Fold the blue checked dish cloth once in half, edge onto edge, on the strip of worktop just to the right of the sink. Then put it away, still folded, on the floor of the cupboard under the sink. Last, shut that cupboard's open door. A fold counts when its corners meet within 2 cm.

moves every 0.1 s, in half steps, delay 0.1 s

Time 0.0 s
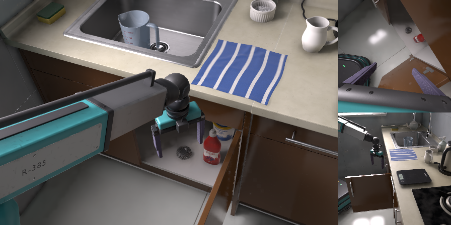C549 R496738420500600500594500534128e482658402

hold
R502490498500504500500
R505472497500512500500
R509454496500520500500
R511440494500524500500
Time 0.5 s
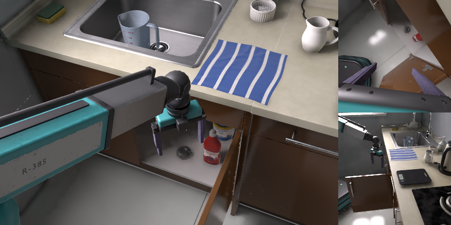C549 R497733420500600500596500527128e483653402

R516430493500530500500
R518418493500534500500
R518414491500536500500
R518412491500538500500
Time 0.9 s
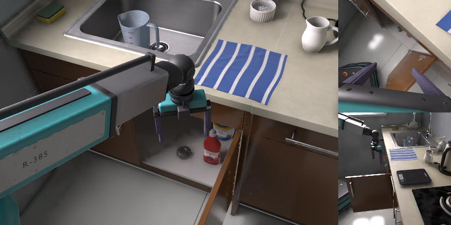C549 R500716418500600500600500503128e485639400

R518414491500538500500
R518414491500536500500
R518414491498536500500
R520412491498536502500
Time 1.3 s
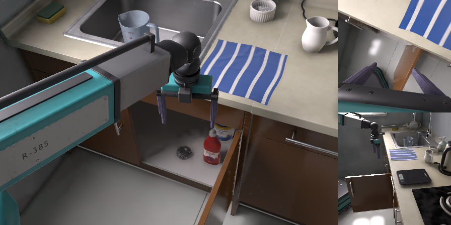C549 R504698416500600500597500475128e488623398

R523416496500536500500
R526420501500538500500
R535428509500538500500
R543436518500536500500
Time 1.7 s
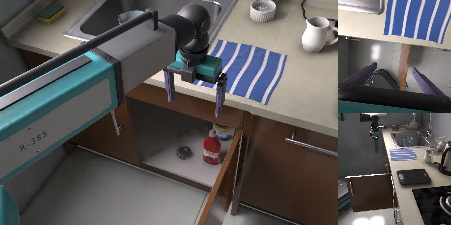C549 R510680416500600500586500450128e493608398

R552442526500536500500
R559446533500536500500
R559454535500534500500
R555460535500532500500
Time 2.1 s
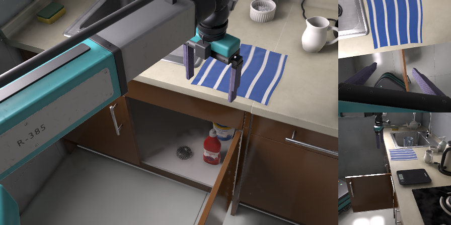C549 R522669422500600500570500429128e505598404

R546468529500526500500
R535474521500520500500
R522484514500512500500
R511492508500506500500
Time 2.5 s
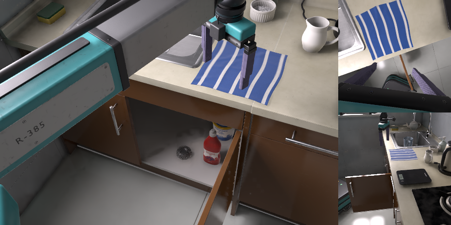C549 R530663427500600500558500419128e512594409

R504496503
hold
hold
hold
R516510501500504498492
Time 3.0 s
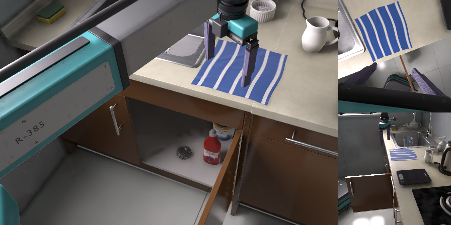C549 R530663427500600500558500418128e513593410

R533522500500510500478
R549532501500514500500
R559538501500516500464
R567542500500518500500
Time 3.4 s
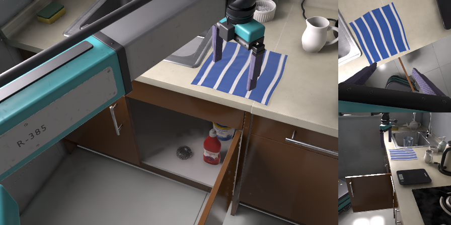C549 R538668428500600500551500414125e521598410

R569544501500518500464
R567544500500518498500
R563540499500518498493
R551532501500514500500
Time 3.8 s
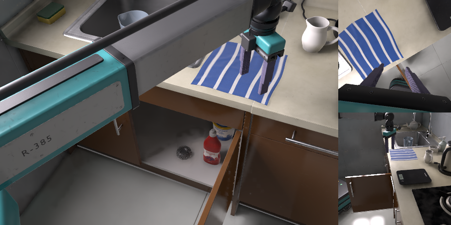C549 R552677427500600500539500408071e535606411

R538524501500510500500
R522514500
R508504499
R502500500
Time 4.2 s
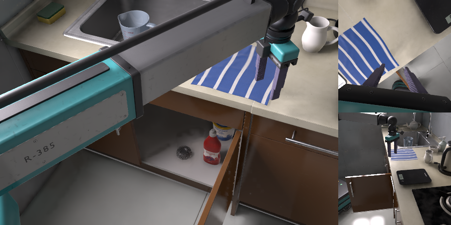C549 R559682427499600500533500406070e540610412

R500500500
hold
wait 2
R498518500500502500467
R496536499
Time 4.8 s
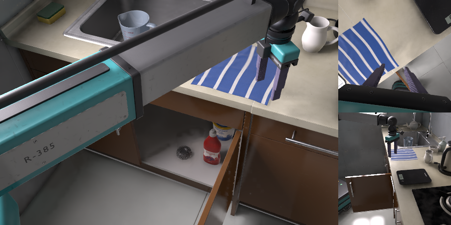C549 R559683427500600500533500406070e540611411

R496548499
R498548500
R498538500
R498524500500502500487
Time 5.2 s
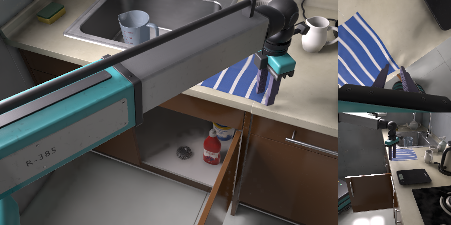C549 R559692427500600500533500406037e540619411

R498512502
R499506504500500500490
R499506506
R497506506500500500491
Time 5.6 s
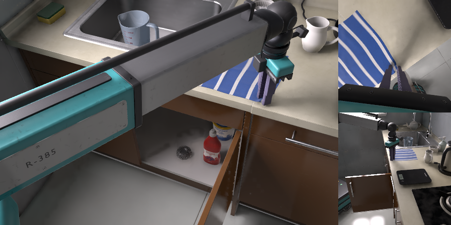C549 R558693427500600500532500405018e539620412

R497506508
R497506506500500500495
R497506506
R499506506
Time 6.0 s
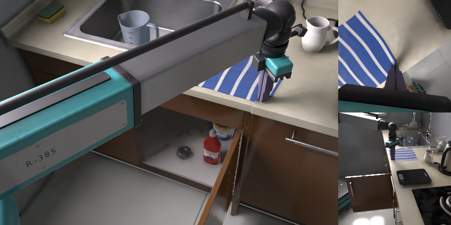C549 R558693428500600500532500405003e539620413

hold
R500504502
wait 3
R500502502
R497494506496500499500
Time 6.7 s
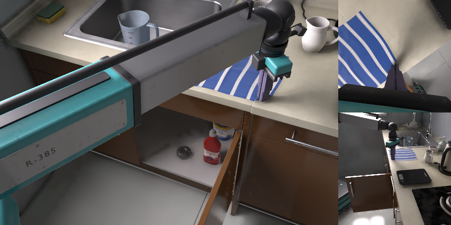C549 R558693429500600500532500405003e539620413

R496484511491500496500
R495476517485500493500
R492474523479500490500
R489478528474498487500
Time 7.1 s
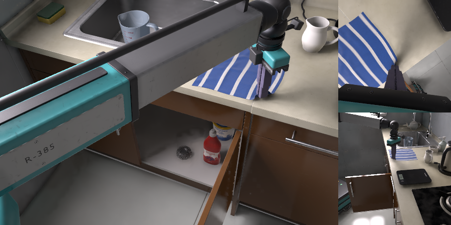C549 R557690432503600492532491406003e535617423

R488482534473498483500
R487486538473498481500
R486488542475496481500
R485492546483492481500
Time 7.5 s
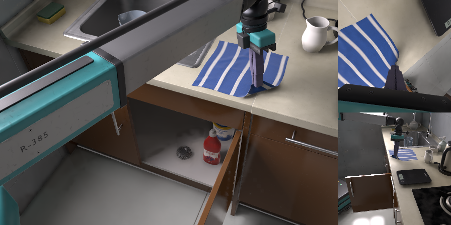C549 R554686439516595473531469410003e526617442

R483494550489490482500
R479496549495486485500
R475498546496484491500
R471498535494478499500
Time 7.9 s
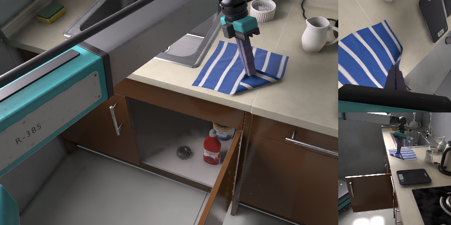C549 R550685449529590468534459416003e514619453

R468498529493474507500
R466500520490472510500
R465500516490470510500
R463500512490468508500
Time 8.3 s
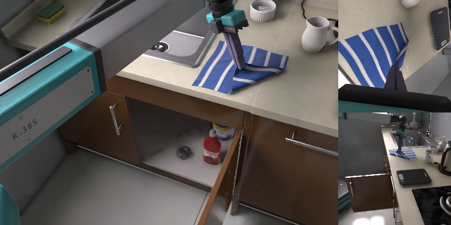C549 R543685455531590468551456426003e507619457

R466500508491468504500
R468500506494466501500
R469500504496464497500
R469500502495464495500
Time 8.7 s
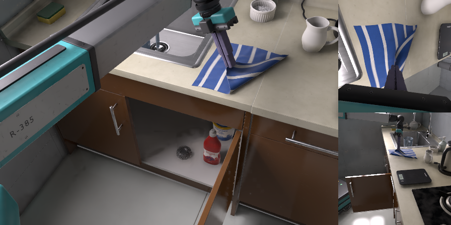C549 R536685457536589472569454444003e496619455

R471500501495466495500
R471500501495466495500
R472500495497466493500
R471500493498466491500
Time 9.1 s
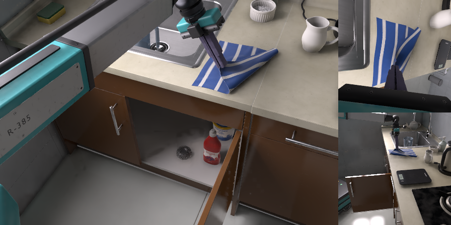C549 R530685457546586479579449465003e484621449

R471498493498466489500
R473500491498466489500
R474500487498466489500
R474500485498466489500
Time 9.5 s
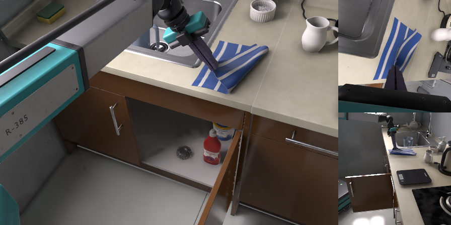C549 R525685455555583489581444483003e475623441

R476500485498466487500
R479500484500466488500
R479500482502468490500
R483498485501474492500
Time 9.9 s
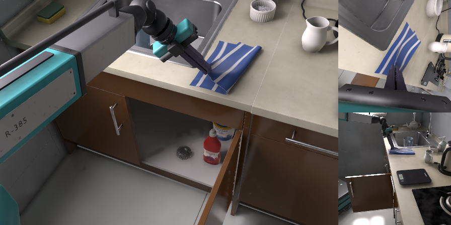C549 R519685452564577505577436506003e463626424

R488500490501482494500
R493502495501488496500
hold
hold
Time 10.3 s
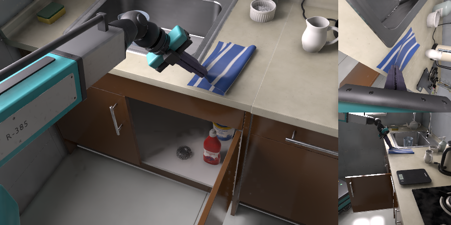C549 R517685450566574514573433515003e460627418

hold
hold
hold
R494504499500496498500
R486508497501492494500
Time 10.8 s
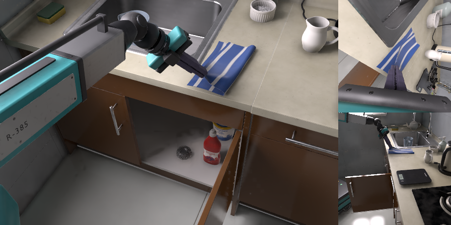C549 R517685450566574515572433516003e460627418

R480510496502488490500
R478510496502486488500
R480510496504486491500
R482508499503490492521
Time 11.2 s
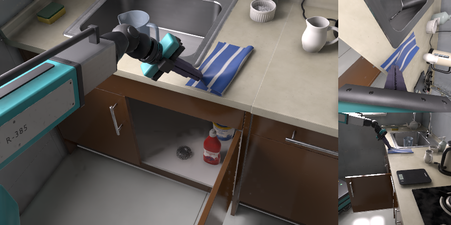C549 R512687449569569522565427521003e454632411

R490506500501494494500
hold
hold
hold
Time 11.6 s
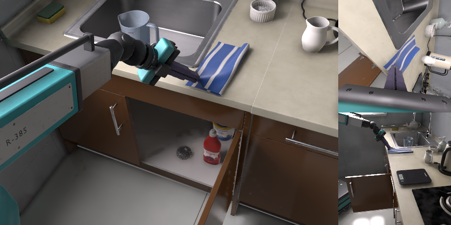C549 R511688449570567525563425522015e452634410

hold
R498498500500500502500
R492490497496500509500
R487480494492500519496
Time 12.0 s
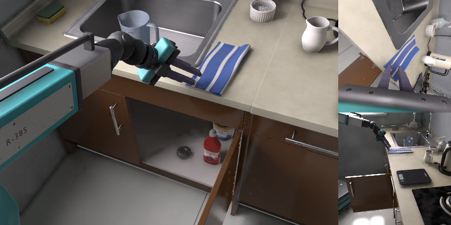C549 R510687449569569524565427523024e453632410

R483476493491500527500
R483476495490500533476
R494482499487500536500
R508488503487500536500
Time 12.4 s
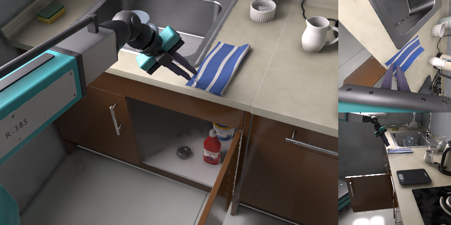C549 R508683447554582519577443527003e457622412

R523498508487500536500
R530504512488500534500
R523510510489500528500
R509514504492500523500
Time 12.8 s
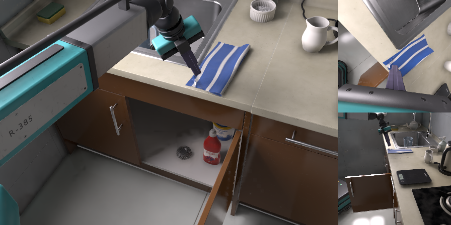C549 R513683449529595510590469531000e479613421

R502516500494500519500
R502516500492500519500
R502526500489500526500
R500536500488500532500
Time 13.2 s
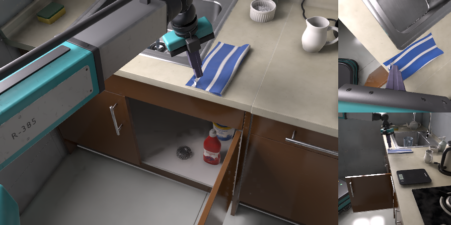C549 R513687449513599504593486533000e490615426

R500536500490500531500
R498528500491500525513
R492516499495500515500
R489506496
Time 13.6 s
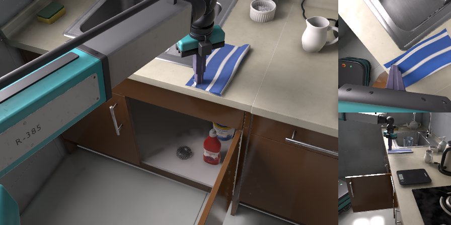C549 R512693449495600498594505533003e501619431

hold
hold
hold
R498502500
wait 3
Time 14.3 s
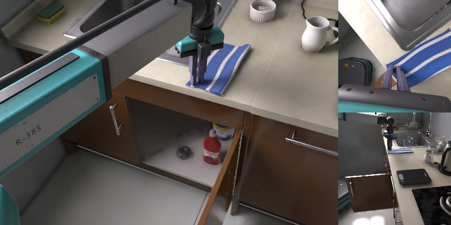C549 R511693449495600498594505533013e500619430

R494502499500502498512
R489502496501502496521
R485502495501500494500
R487504495501500492525
R492504499
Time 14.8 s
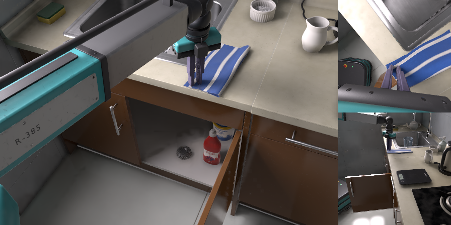C549 R509693448498600499594502533032e495619428

hold
R500502500
R498500500
R498490500
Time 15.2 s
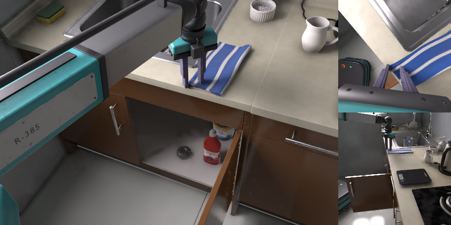C549 R508693448500600499595501532038e494619428

R500478500502498498500
R500470500505492493500
R500472500508486489500
R500472498511482486500
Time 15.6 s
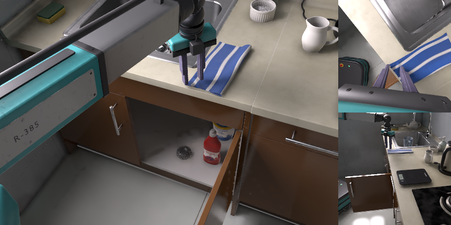C549 R508688448504600503593495537038e491615425

R503472492512480482508
R505476485512478482500
R506482479513476482514
R507488475513476482500
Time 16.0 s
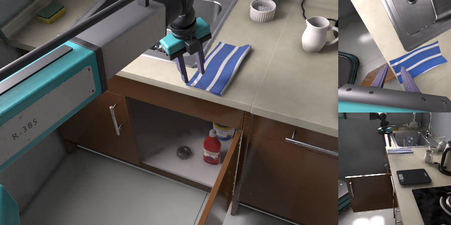C549 R509683445515598513584480551052e484611415

R507488473513478482507
R507488475514478480500
R507488475514478480506
R505490474512476482500
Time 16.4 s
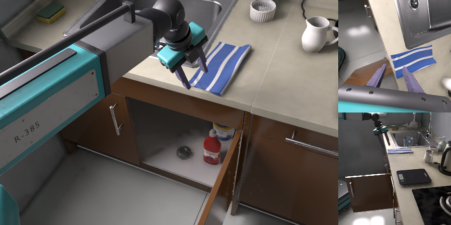C549 R511680439525593526570464561065e478612401

R505490474512478482505
R506490477511482484500
R503490482508484489500
R502494490505490493500
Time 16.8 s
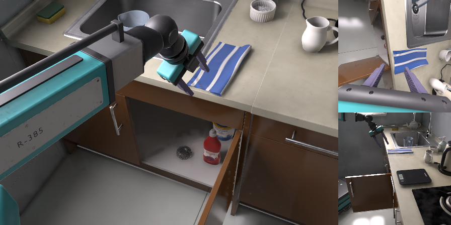C549 R511678434531588537556452567070e475613389

R503498496503496496500
hold
R500500500
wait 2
R503514505507500495500
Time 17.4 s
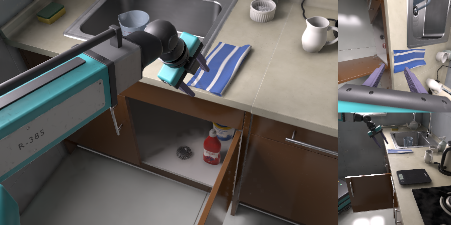C549 R512678434531587539554450567070e474613388

R508528512514500488500
R511540516522500482500
R513546519526500478500
R513548519529500477500
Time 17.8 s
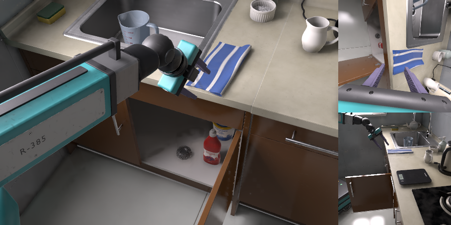C549 R514684437539578548549438561070e470626383

R511548518528500479500
R509546516524500482500
R508542512517500487500
R506536509
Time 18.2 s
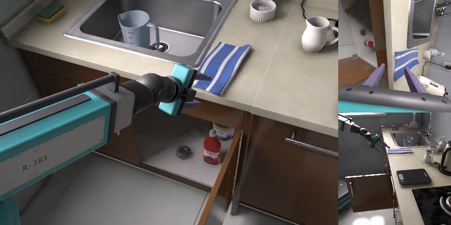C549 R516695440550561561539421548070e467643379

R503528505502500498500
R502520502
R498512500
R493506493
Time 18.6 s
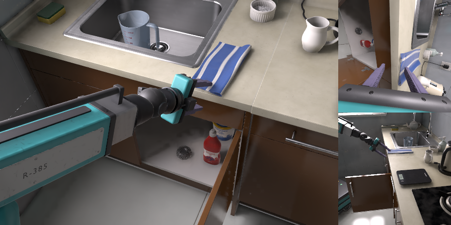C549 R517700441551559563537419546070e467648379

R489502484
R486500479
R483502481500500500500
R485502481
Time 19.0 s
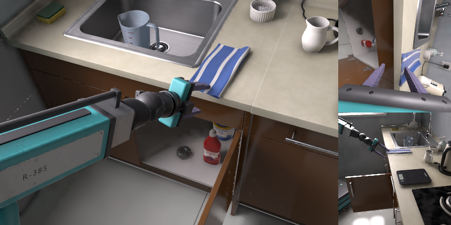C549 R514700438551559563537419546070e464648376

R487500483500500500486
R497488495
R508478512498500500478
R518476524
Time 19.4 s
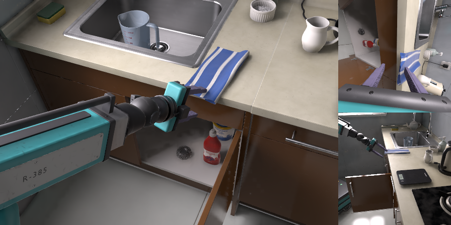C549 R513699436551559563537419545060e463646375

R520482526
R513490517
hold
hold
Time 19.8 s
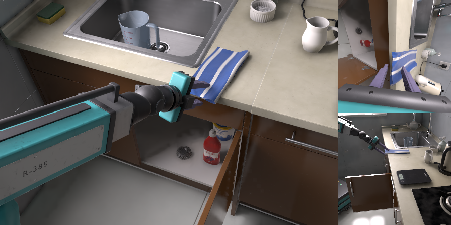C549 R516696440551559563537419546048e466644378

R500500500502500500494
hold
hold
hold
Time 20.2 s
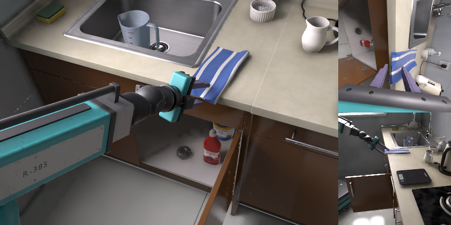C549 R516696440551559563537419545048e466644378

hold
hold
R500496500
R500486500
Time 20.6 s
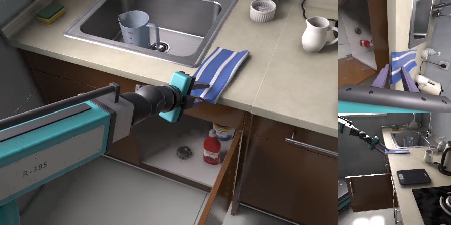C549 R516696440551559563537419545042e466644378

R500474500
R500468500
R500470500
R500482500
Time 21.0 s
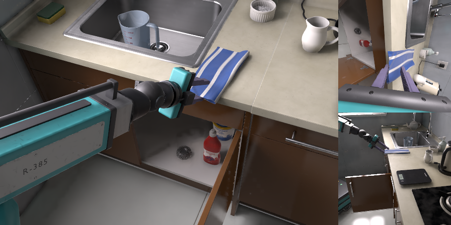C549 R516690440551559563537419545042e466639378

hold
hold
R500500502500500500460
R500500500500500500460
R500500500500500500460
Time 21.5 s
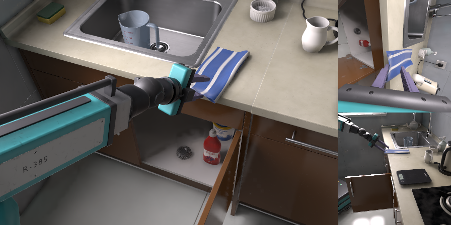C549 R516689440551559563537419545042e466638378

hold
hold
R500500500500500500474
hold
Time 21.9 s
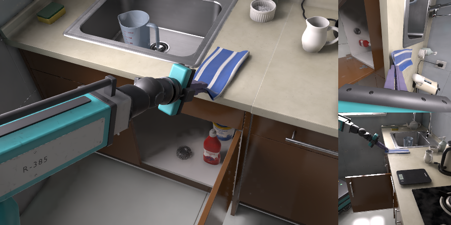C549 R516689440551559563537419545003e466638378

hold
R500496502498500502500
R502480502493500505500
R503460505488500508500
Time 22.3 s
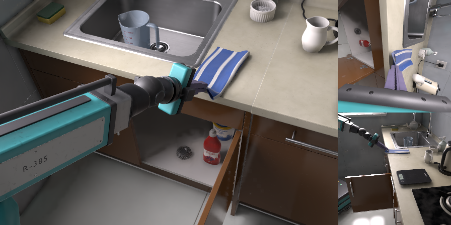C549 R516687440550561562538421547003e466636378

R503450505486500512500
R503452505486500512500
R503470505
hold
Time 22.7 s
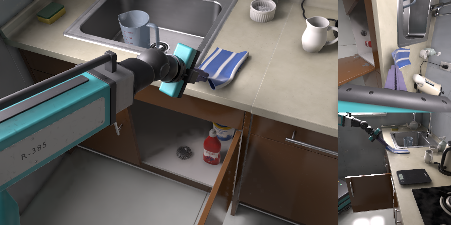C549 R517678441545569556544428554003e470623383

R500500500500500500500
hold
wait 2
R498482502495498505500
R497464504488498508500
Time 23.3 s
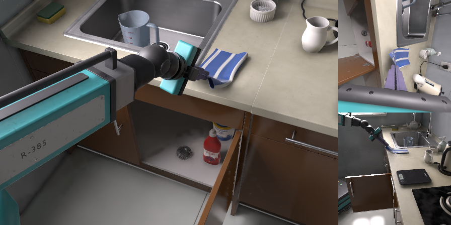C549 R517678441545570556544428554003e470622383

R499446504484500511500
R497436506481500515500
R485428503479498516500
R474426499479496516500
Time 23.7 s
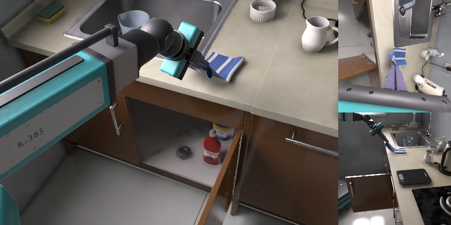C549 R516666442538580547550440563003e474605390

R457432492479496516500
R441438487481494515500
R426450482484492511500
R416462480486490510500
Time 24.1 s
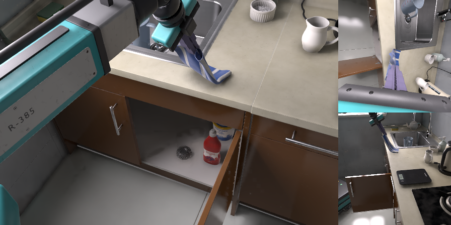C549 R506652440527589536553455572003e471589394

R412480484488488510500
R413500488490488508500
R416522495493488507500
R418542501493488505500
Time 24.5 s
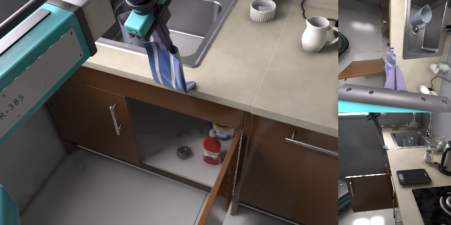C549 R487649437519593531549464579003e459586394

R421558508496486501500
R423568510498486502500
R425570511500486502500
R427570511500488502500
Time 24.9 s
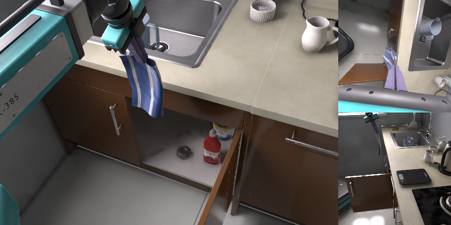C549 R470661438515594529541467585003e448597395

R431566512500488502500
R439558509500488502500
R450546507500490502500
R460536505500494500500
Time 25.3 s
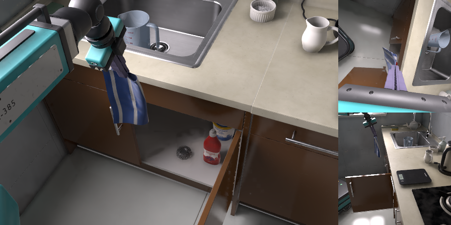C549 R457675440512595530534468588003e439607396

R477520504
R494506501500498500500
hold
hold
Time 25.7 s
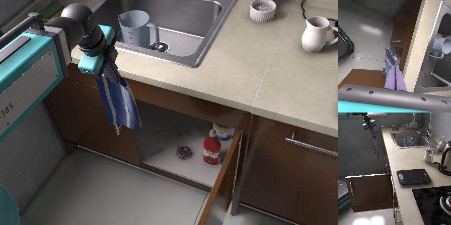C549 R453679441511595531532467589003e436609396

hold
hold
hold
hold
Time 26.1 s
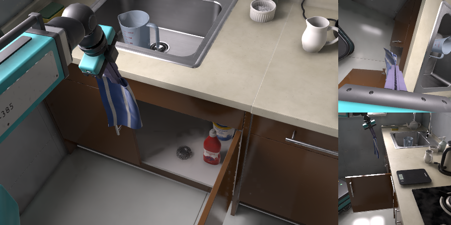C549 R453678441511595531532467589003e436609396

R500504500
R500510500e500510500
R500518500e500518500
R498522500e498522502
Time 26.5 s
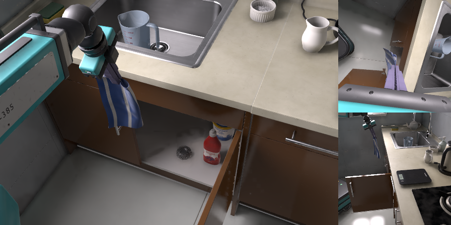C549 R453680441511595531532467589003e437611396

R500528500e500530500
R500536500e500536500
R500542500e502542500
R500548502e502546502
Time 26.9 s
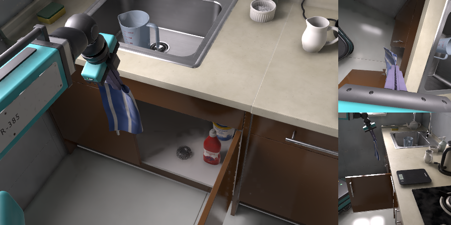C549 R453687441511595531532467589003e436619396

R500554502e500552502
R500546500e500546500
R500542500e500542500
R500540500e500540500
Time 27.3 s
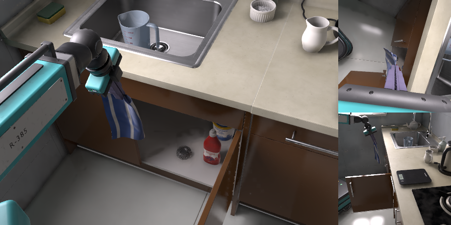C549 R453697441511595531532467589003e436629396

R500534500e500534500
R500532500e500532500
R500534500e500536498
R500536500e500538500
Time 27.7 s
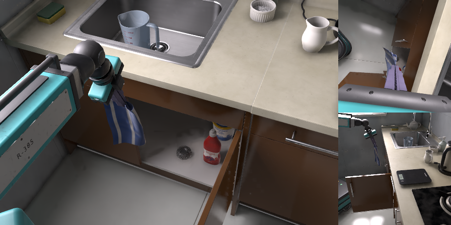C549 R453705441511595531532467589003e436636396

R500542500e500542500
R500544500e500544500
R500540500e500542500
R500542500e500542500
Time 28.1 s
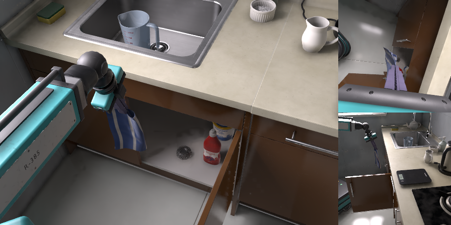C549 R453714441511595531532467589003e436645396

R500542500e500542500
R500538500e500538500
R500536500e500536500
R500534500e500536500
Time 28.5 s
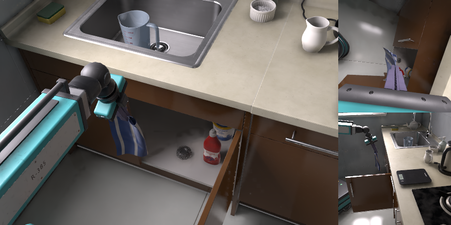C549 R453723441511595531532467589003e437654396

R500540500e500540500
R498542500e500542500
R500544500e500544500
R500544500e500544500
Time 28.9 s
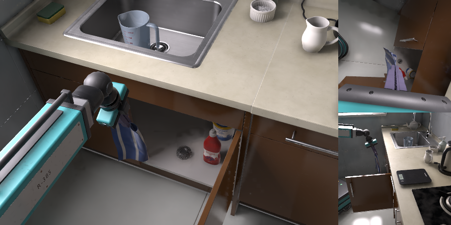C549 R453731441511595531532467589003e436663396

R500542500e500542500
R500540500e500540500
R500538500e500538500
R500538500e500538500
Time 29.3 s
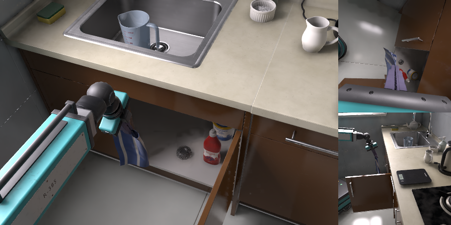C549 R453740441511595531532467589003e436671396

R500538502e502538502
R500542502e502542502
R500542500e500542500
R500540500e500540498
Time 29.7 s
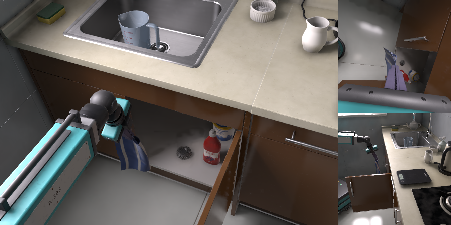C549 R453749441511595531532467589003e436680396

R500532500e500534500
R500538500e500538500
R500538500e500538500
R500534500e500534500
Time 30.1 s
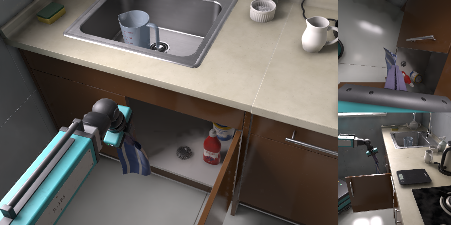C549 R453757441511595531532467589003e437688396

R498532500e500534500
R500542500e500542500
R500540500e500540500
R500538500e500538500
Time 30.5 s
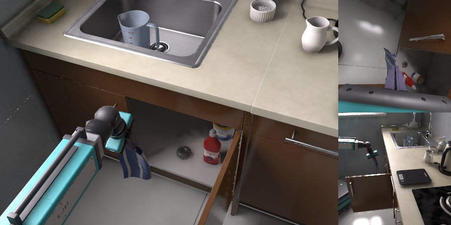C549 R453765441511595531532467589003e436696396

R500538500e500538500
R500536500e500536500
R500532500e500534500
R500530500e500532500
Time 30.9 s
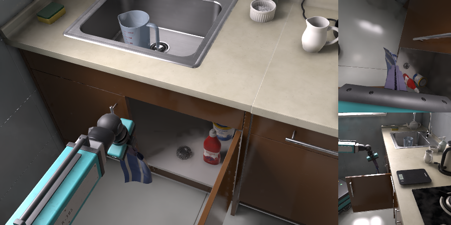C549 R453772441511595531532467589003e436704396

R500524500e500526500
R500516500e500518500
R500510500
hold
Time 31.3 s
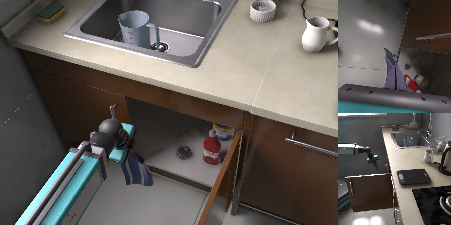C549 R453777441511595531532467589003e436708396

hold
hold
hold
hold
R505504515507500497500
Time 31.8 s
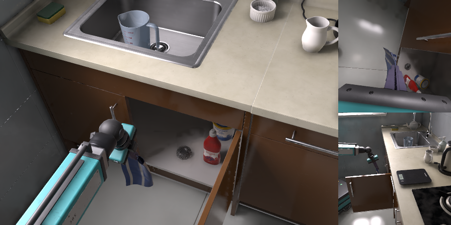C549 R453777441511595531532467589003e436708396

R510506532515500495500
R516506548526500493500
R520506559532500490500
R524506568535500488500
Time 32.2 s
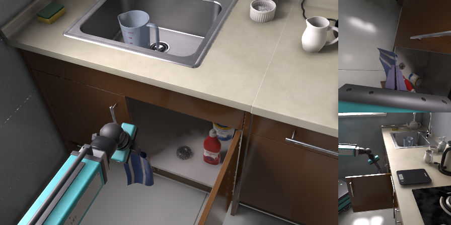C549 R456778450516588545530452582003e436713395

R527508574535500486500
R533510583535500486500
R537514594535500486500
R542516603535500488500
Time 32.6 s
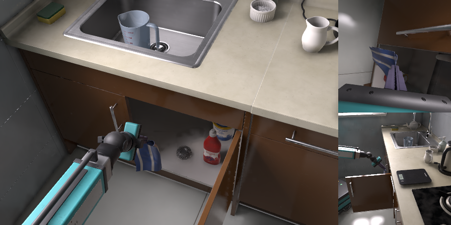C549 R463781468524572565524430568003e438724399

R544516606535502488500
R545516606535502488500
R545516608533500488500
R545514608526500491500
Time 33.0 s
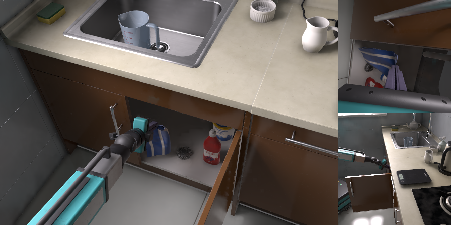C549 R472784490530552580518414549003e443739412

R545514606520502493500
R545512606515502495500
R545512606513500494500
R545510606513500494500
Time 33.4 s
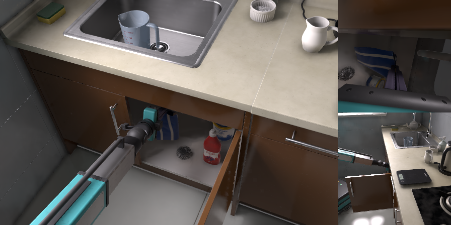C549 R482787513532540586514409538003e451750431

R545510606513500496500
R546510604513500496500
R546510604511500496500
R544512602511500496500
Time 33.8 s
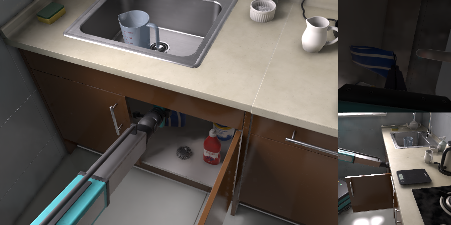C549 R491789535534532589511405530003e459758451

R540514593511500496500
R525518562509500498500
R508522524504500499500
R487528481
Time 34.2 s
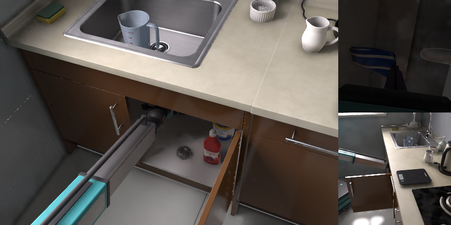C549 R497793548534526590509403524003e464766463

R471534450496500501500
R464538432493500503500
R464542428489500502500
R466548429487498504500
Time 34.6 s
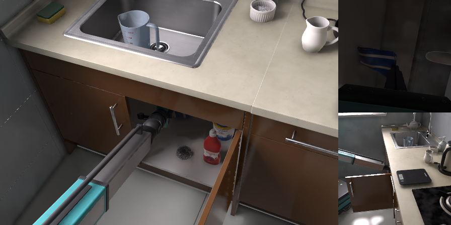C549 R490801535534530589511405528003e458770452

R466552429485498505500
R466560429480500509500
R466564431478500508500
R468564433476500508500
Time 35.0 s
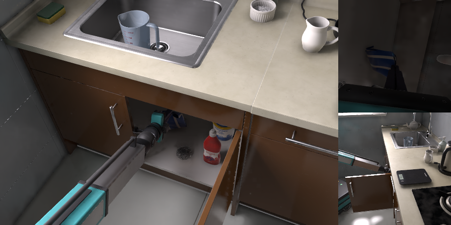C549 R483813520531543585515410540003e453772440

R468566431476498508500
R470566433476500508500
R469564435478500508500
R472560440476500508500
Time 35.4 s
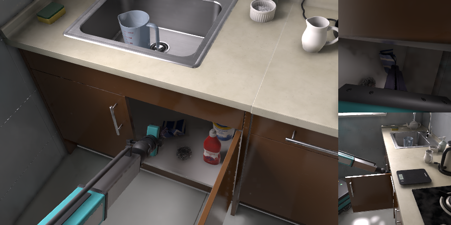C549 R476827506528558577520418554003e449775432

R475558447476498508500
R478554453476498508500
R481552458478500508500
R483550460478500508500
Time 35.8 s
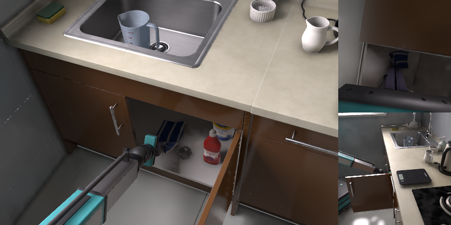C549 R471839496524571566524430567003e447777429

R483548462478500508500
R485540469480500507500
R488530475487500506500
R495516485491500502500
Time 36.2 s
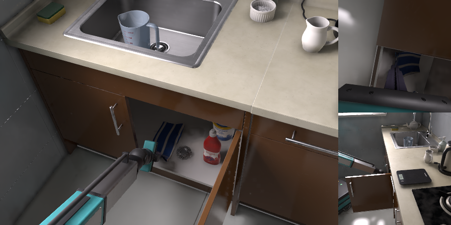C549 R468847489520580557527440575003e447779429

hold
R500500500
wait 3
R500498500500500500510
R500496500500500500521
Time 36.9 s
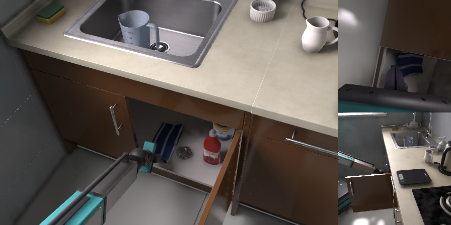C549 R468848488520581555527441576003e447779429

hold
hold
hold
hold
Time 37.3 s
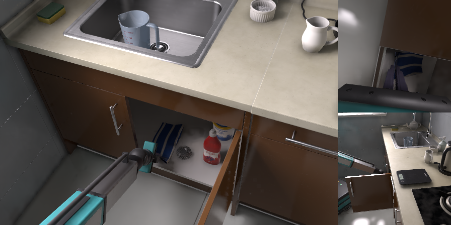C549 R468848488520581555527441576024e447778429

hold
R500498500
R497488493500500502500
R494476487498500502500
R491462480496498501500
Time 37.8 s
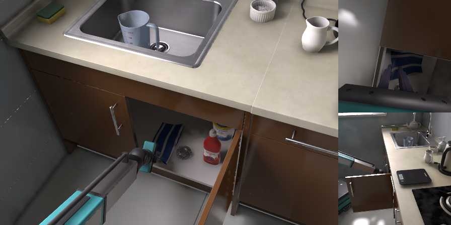C549 R467846487519581555527442576024e446776428

R489450473493498503500
R486438467493500503500
R483432460494500501492
R482426456496500501500
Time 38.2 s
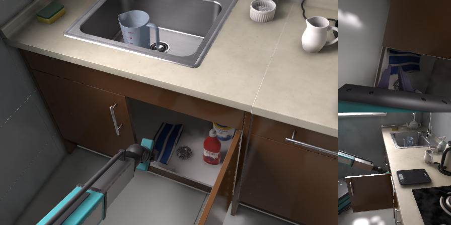C549 R465835481518584552528445579024e444763423

R483422450496500501486
R483418450496500501500
R483418450496500501483
R483418450
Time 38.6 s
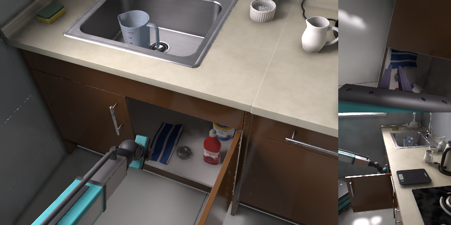C549 R461818471517585549528448581003e441746414

R482424452498500502495
R487440461
R491456474498500502500
R495474485
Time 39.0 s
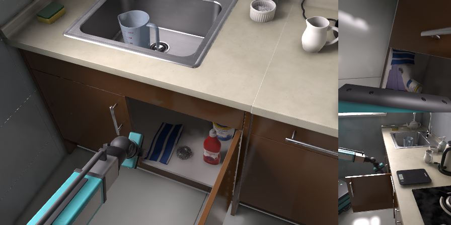C549 R457803462517586548528449581000e438734405

R497488493
hold
hold
R508482487496502501500
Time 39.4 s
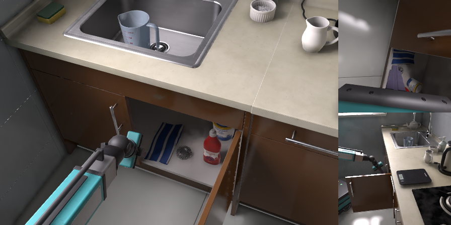C549 R457801460516587547529450582000e438732405

R519462473493504503500
R528442458491508504500
R534430449489510506500
R539422442485510505500
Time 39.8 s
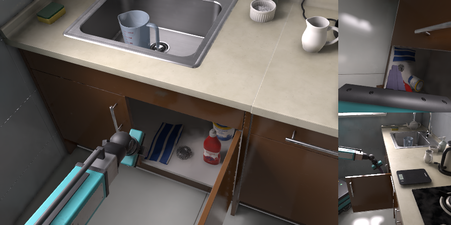C549 R461792454516589542533455583000e442721401

R542418439485510505500
R542416437485512505500
R542414437484512507500
R542416439484512507500
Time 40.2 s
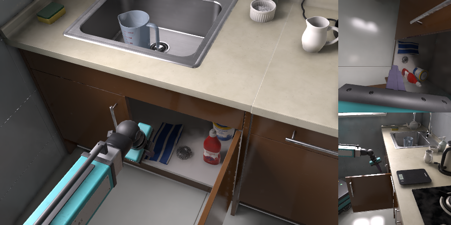C549 R470774440514594531542466584000e450703395

R542416439484512507500
R545420435485512505500
R547424431485512505500
R552430428486516508500
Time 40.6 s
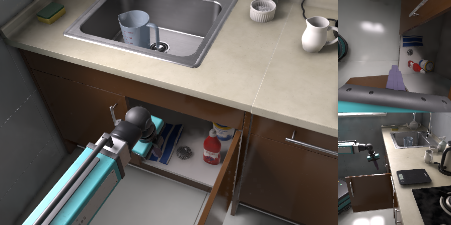C549 R479756427512597520550477583000e459687390

R554436427488518508500
R557442423488518508500
R559444421488518508500
R560444420488518508500
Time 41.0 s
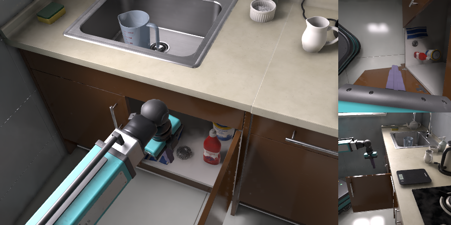C549 R490743410507599511562487578000e472676382

R560446420488520508500
R563450422488520508500
R566456427491520506500
R576466433493518505500
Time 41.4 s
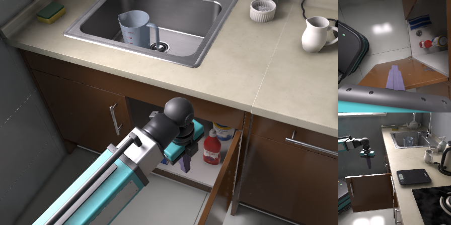C549 R503731394502600503573496569000e486666373

R584478440493518503500
R591492450496518501500
R587508457498518500500
R576528465498514498500
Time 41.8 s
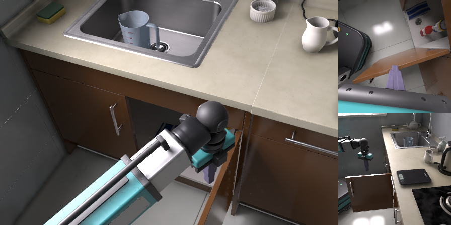C549 R521728381499600500581500558000e504664366

R558546474498510498500
R533562486500506498500
R513566494
R502544498
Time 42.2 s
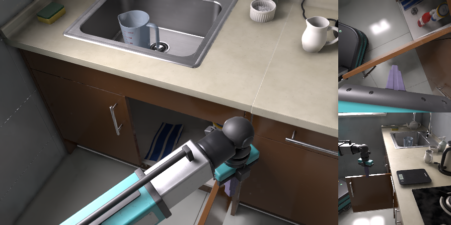C549 R531739376500600500585500553000e510674363

hold
hold
hold
hold
R489518506500498500500
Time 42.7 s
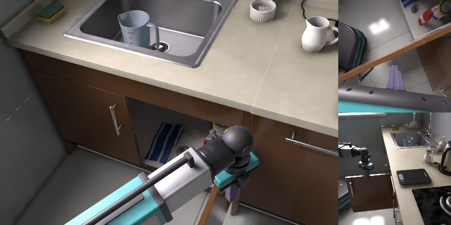C549 R531742376500600500585500553000e510676363

R473532513500496500500
R455530522500492500500
R442518528500490500500
R432508536502486498500
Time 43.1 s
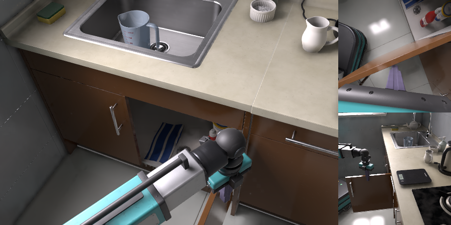C549 R525747379501600500583499556000e502680366

R424506547503484494500
R423502555508482491500
R423500563510482490500
R428500570512480488500
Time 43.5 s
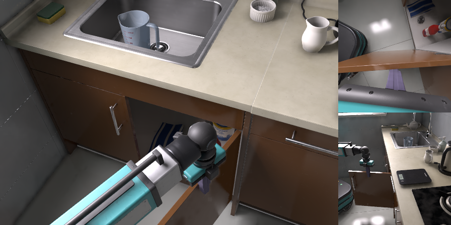C549 R509748390505600504575493566000e484681372

R435500577515480486500
R442500583517480487500
R449500590516482489500
R456500596516482489500
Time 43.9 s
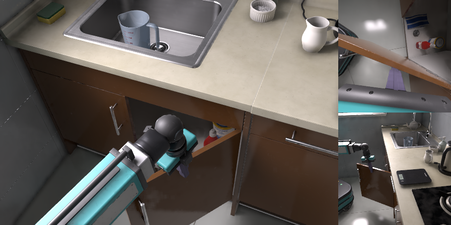C549 R496748407514598515564480574000e469683378

R465498599521484488500
R475498601525484484500
R484500599528486483500
R491500592527490485500
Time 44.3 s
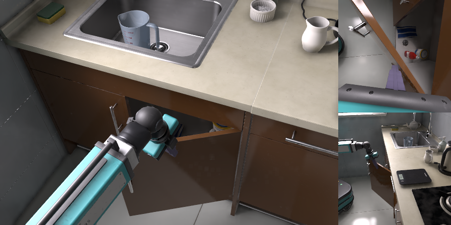C549 R489748428522592531552462577000e460686386

R499498583525492484500
R505500570523494488500
R510500557518496489500
R511500549516498491500
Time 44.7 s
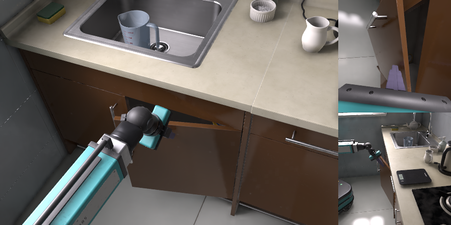C549 R490748444528583547543445571000e457691390

R510500545514498492500
R511498539511498494500
R510498536509498496500
R507500530509498496500
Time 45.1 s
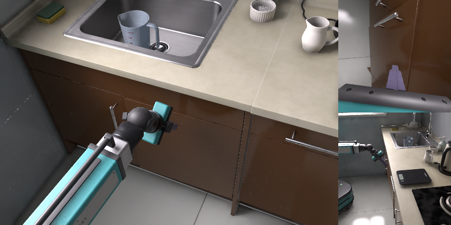C549 R492748453532578554539437567000e457694393

R506500521
R504500511504500499500
hold
R500500500
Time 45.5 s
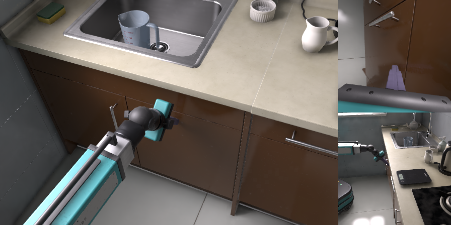C549 R493748458533574558537433564000e457696395

hold
hold
R491496482496500501515
R483494460489500504540
R474492440482500509540
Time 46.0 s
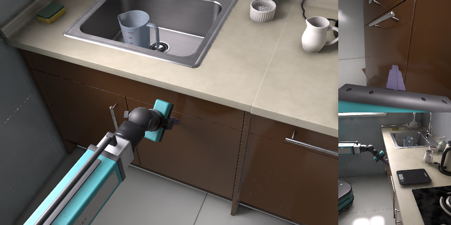C549 R492748455532576557538435566000e456694393

R468492431477502514540
R465488426475502516540
R466490429472502517540
R472492440475500514540
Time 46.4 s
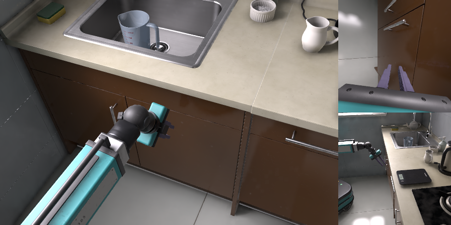C549 R485746441525587543544450575047e455686389

R480494456480500510540
R488496475487500506540
R496498491495500503534
hold
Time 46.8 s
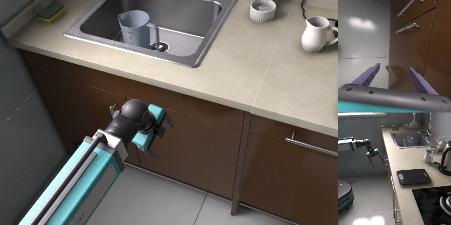C549 R481744433519593532547462580124e455682388

hold
hold
hold
hold
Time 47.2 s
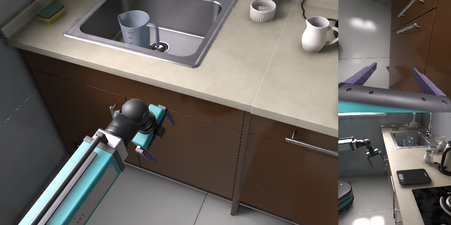C549 R481744432519593533547462580128e455682388

hold
hold
hold
hold
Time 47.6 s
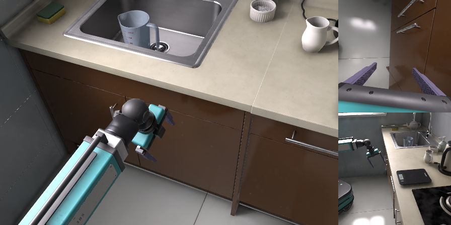C549 R481744432519593533547462580128e455682388

hold
hold
hold
hold
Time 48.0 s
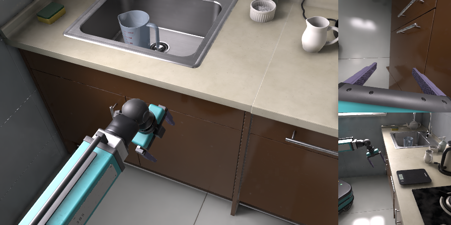C549 R481744432519593533547462580128e455682388

done
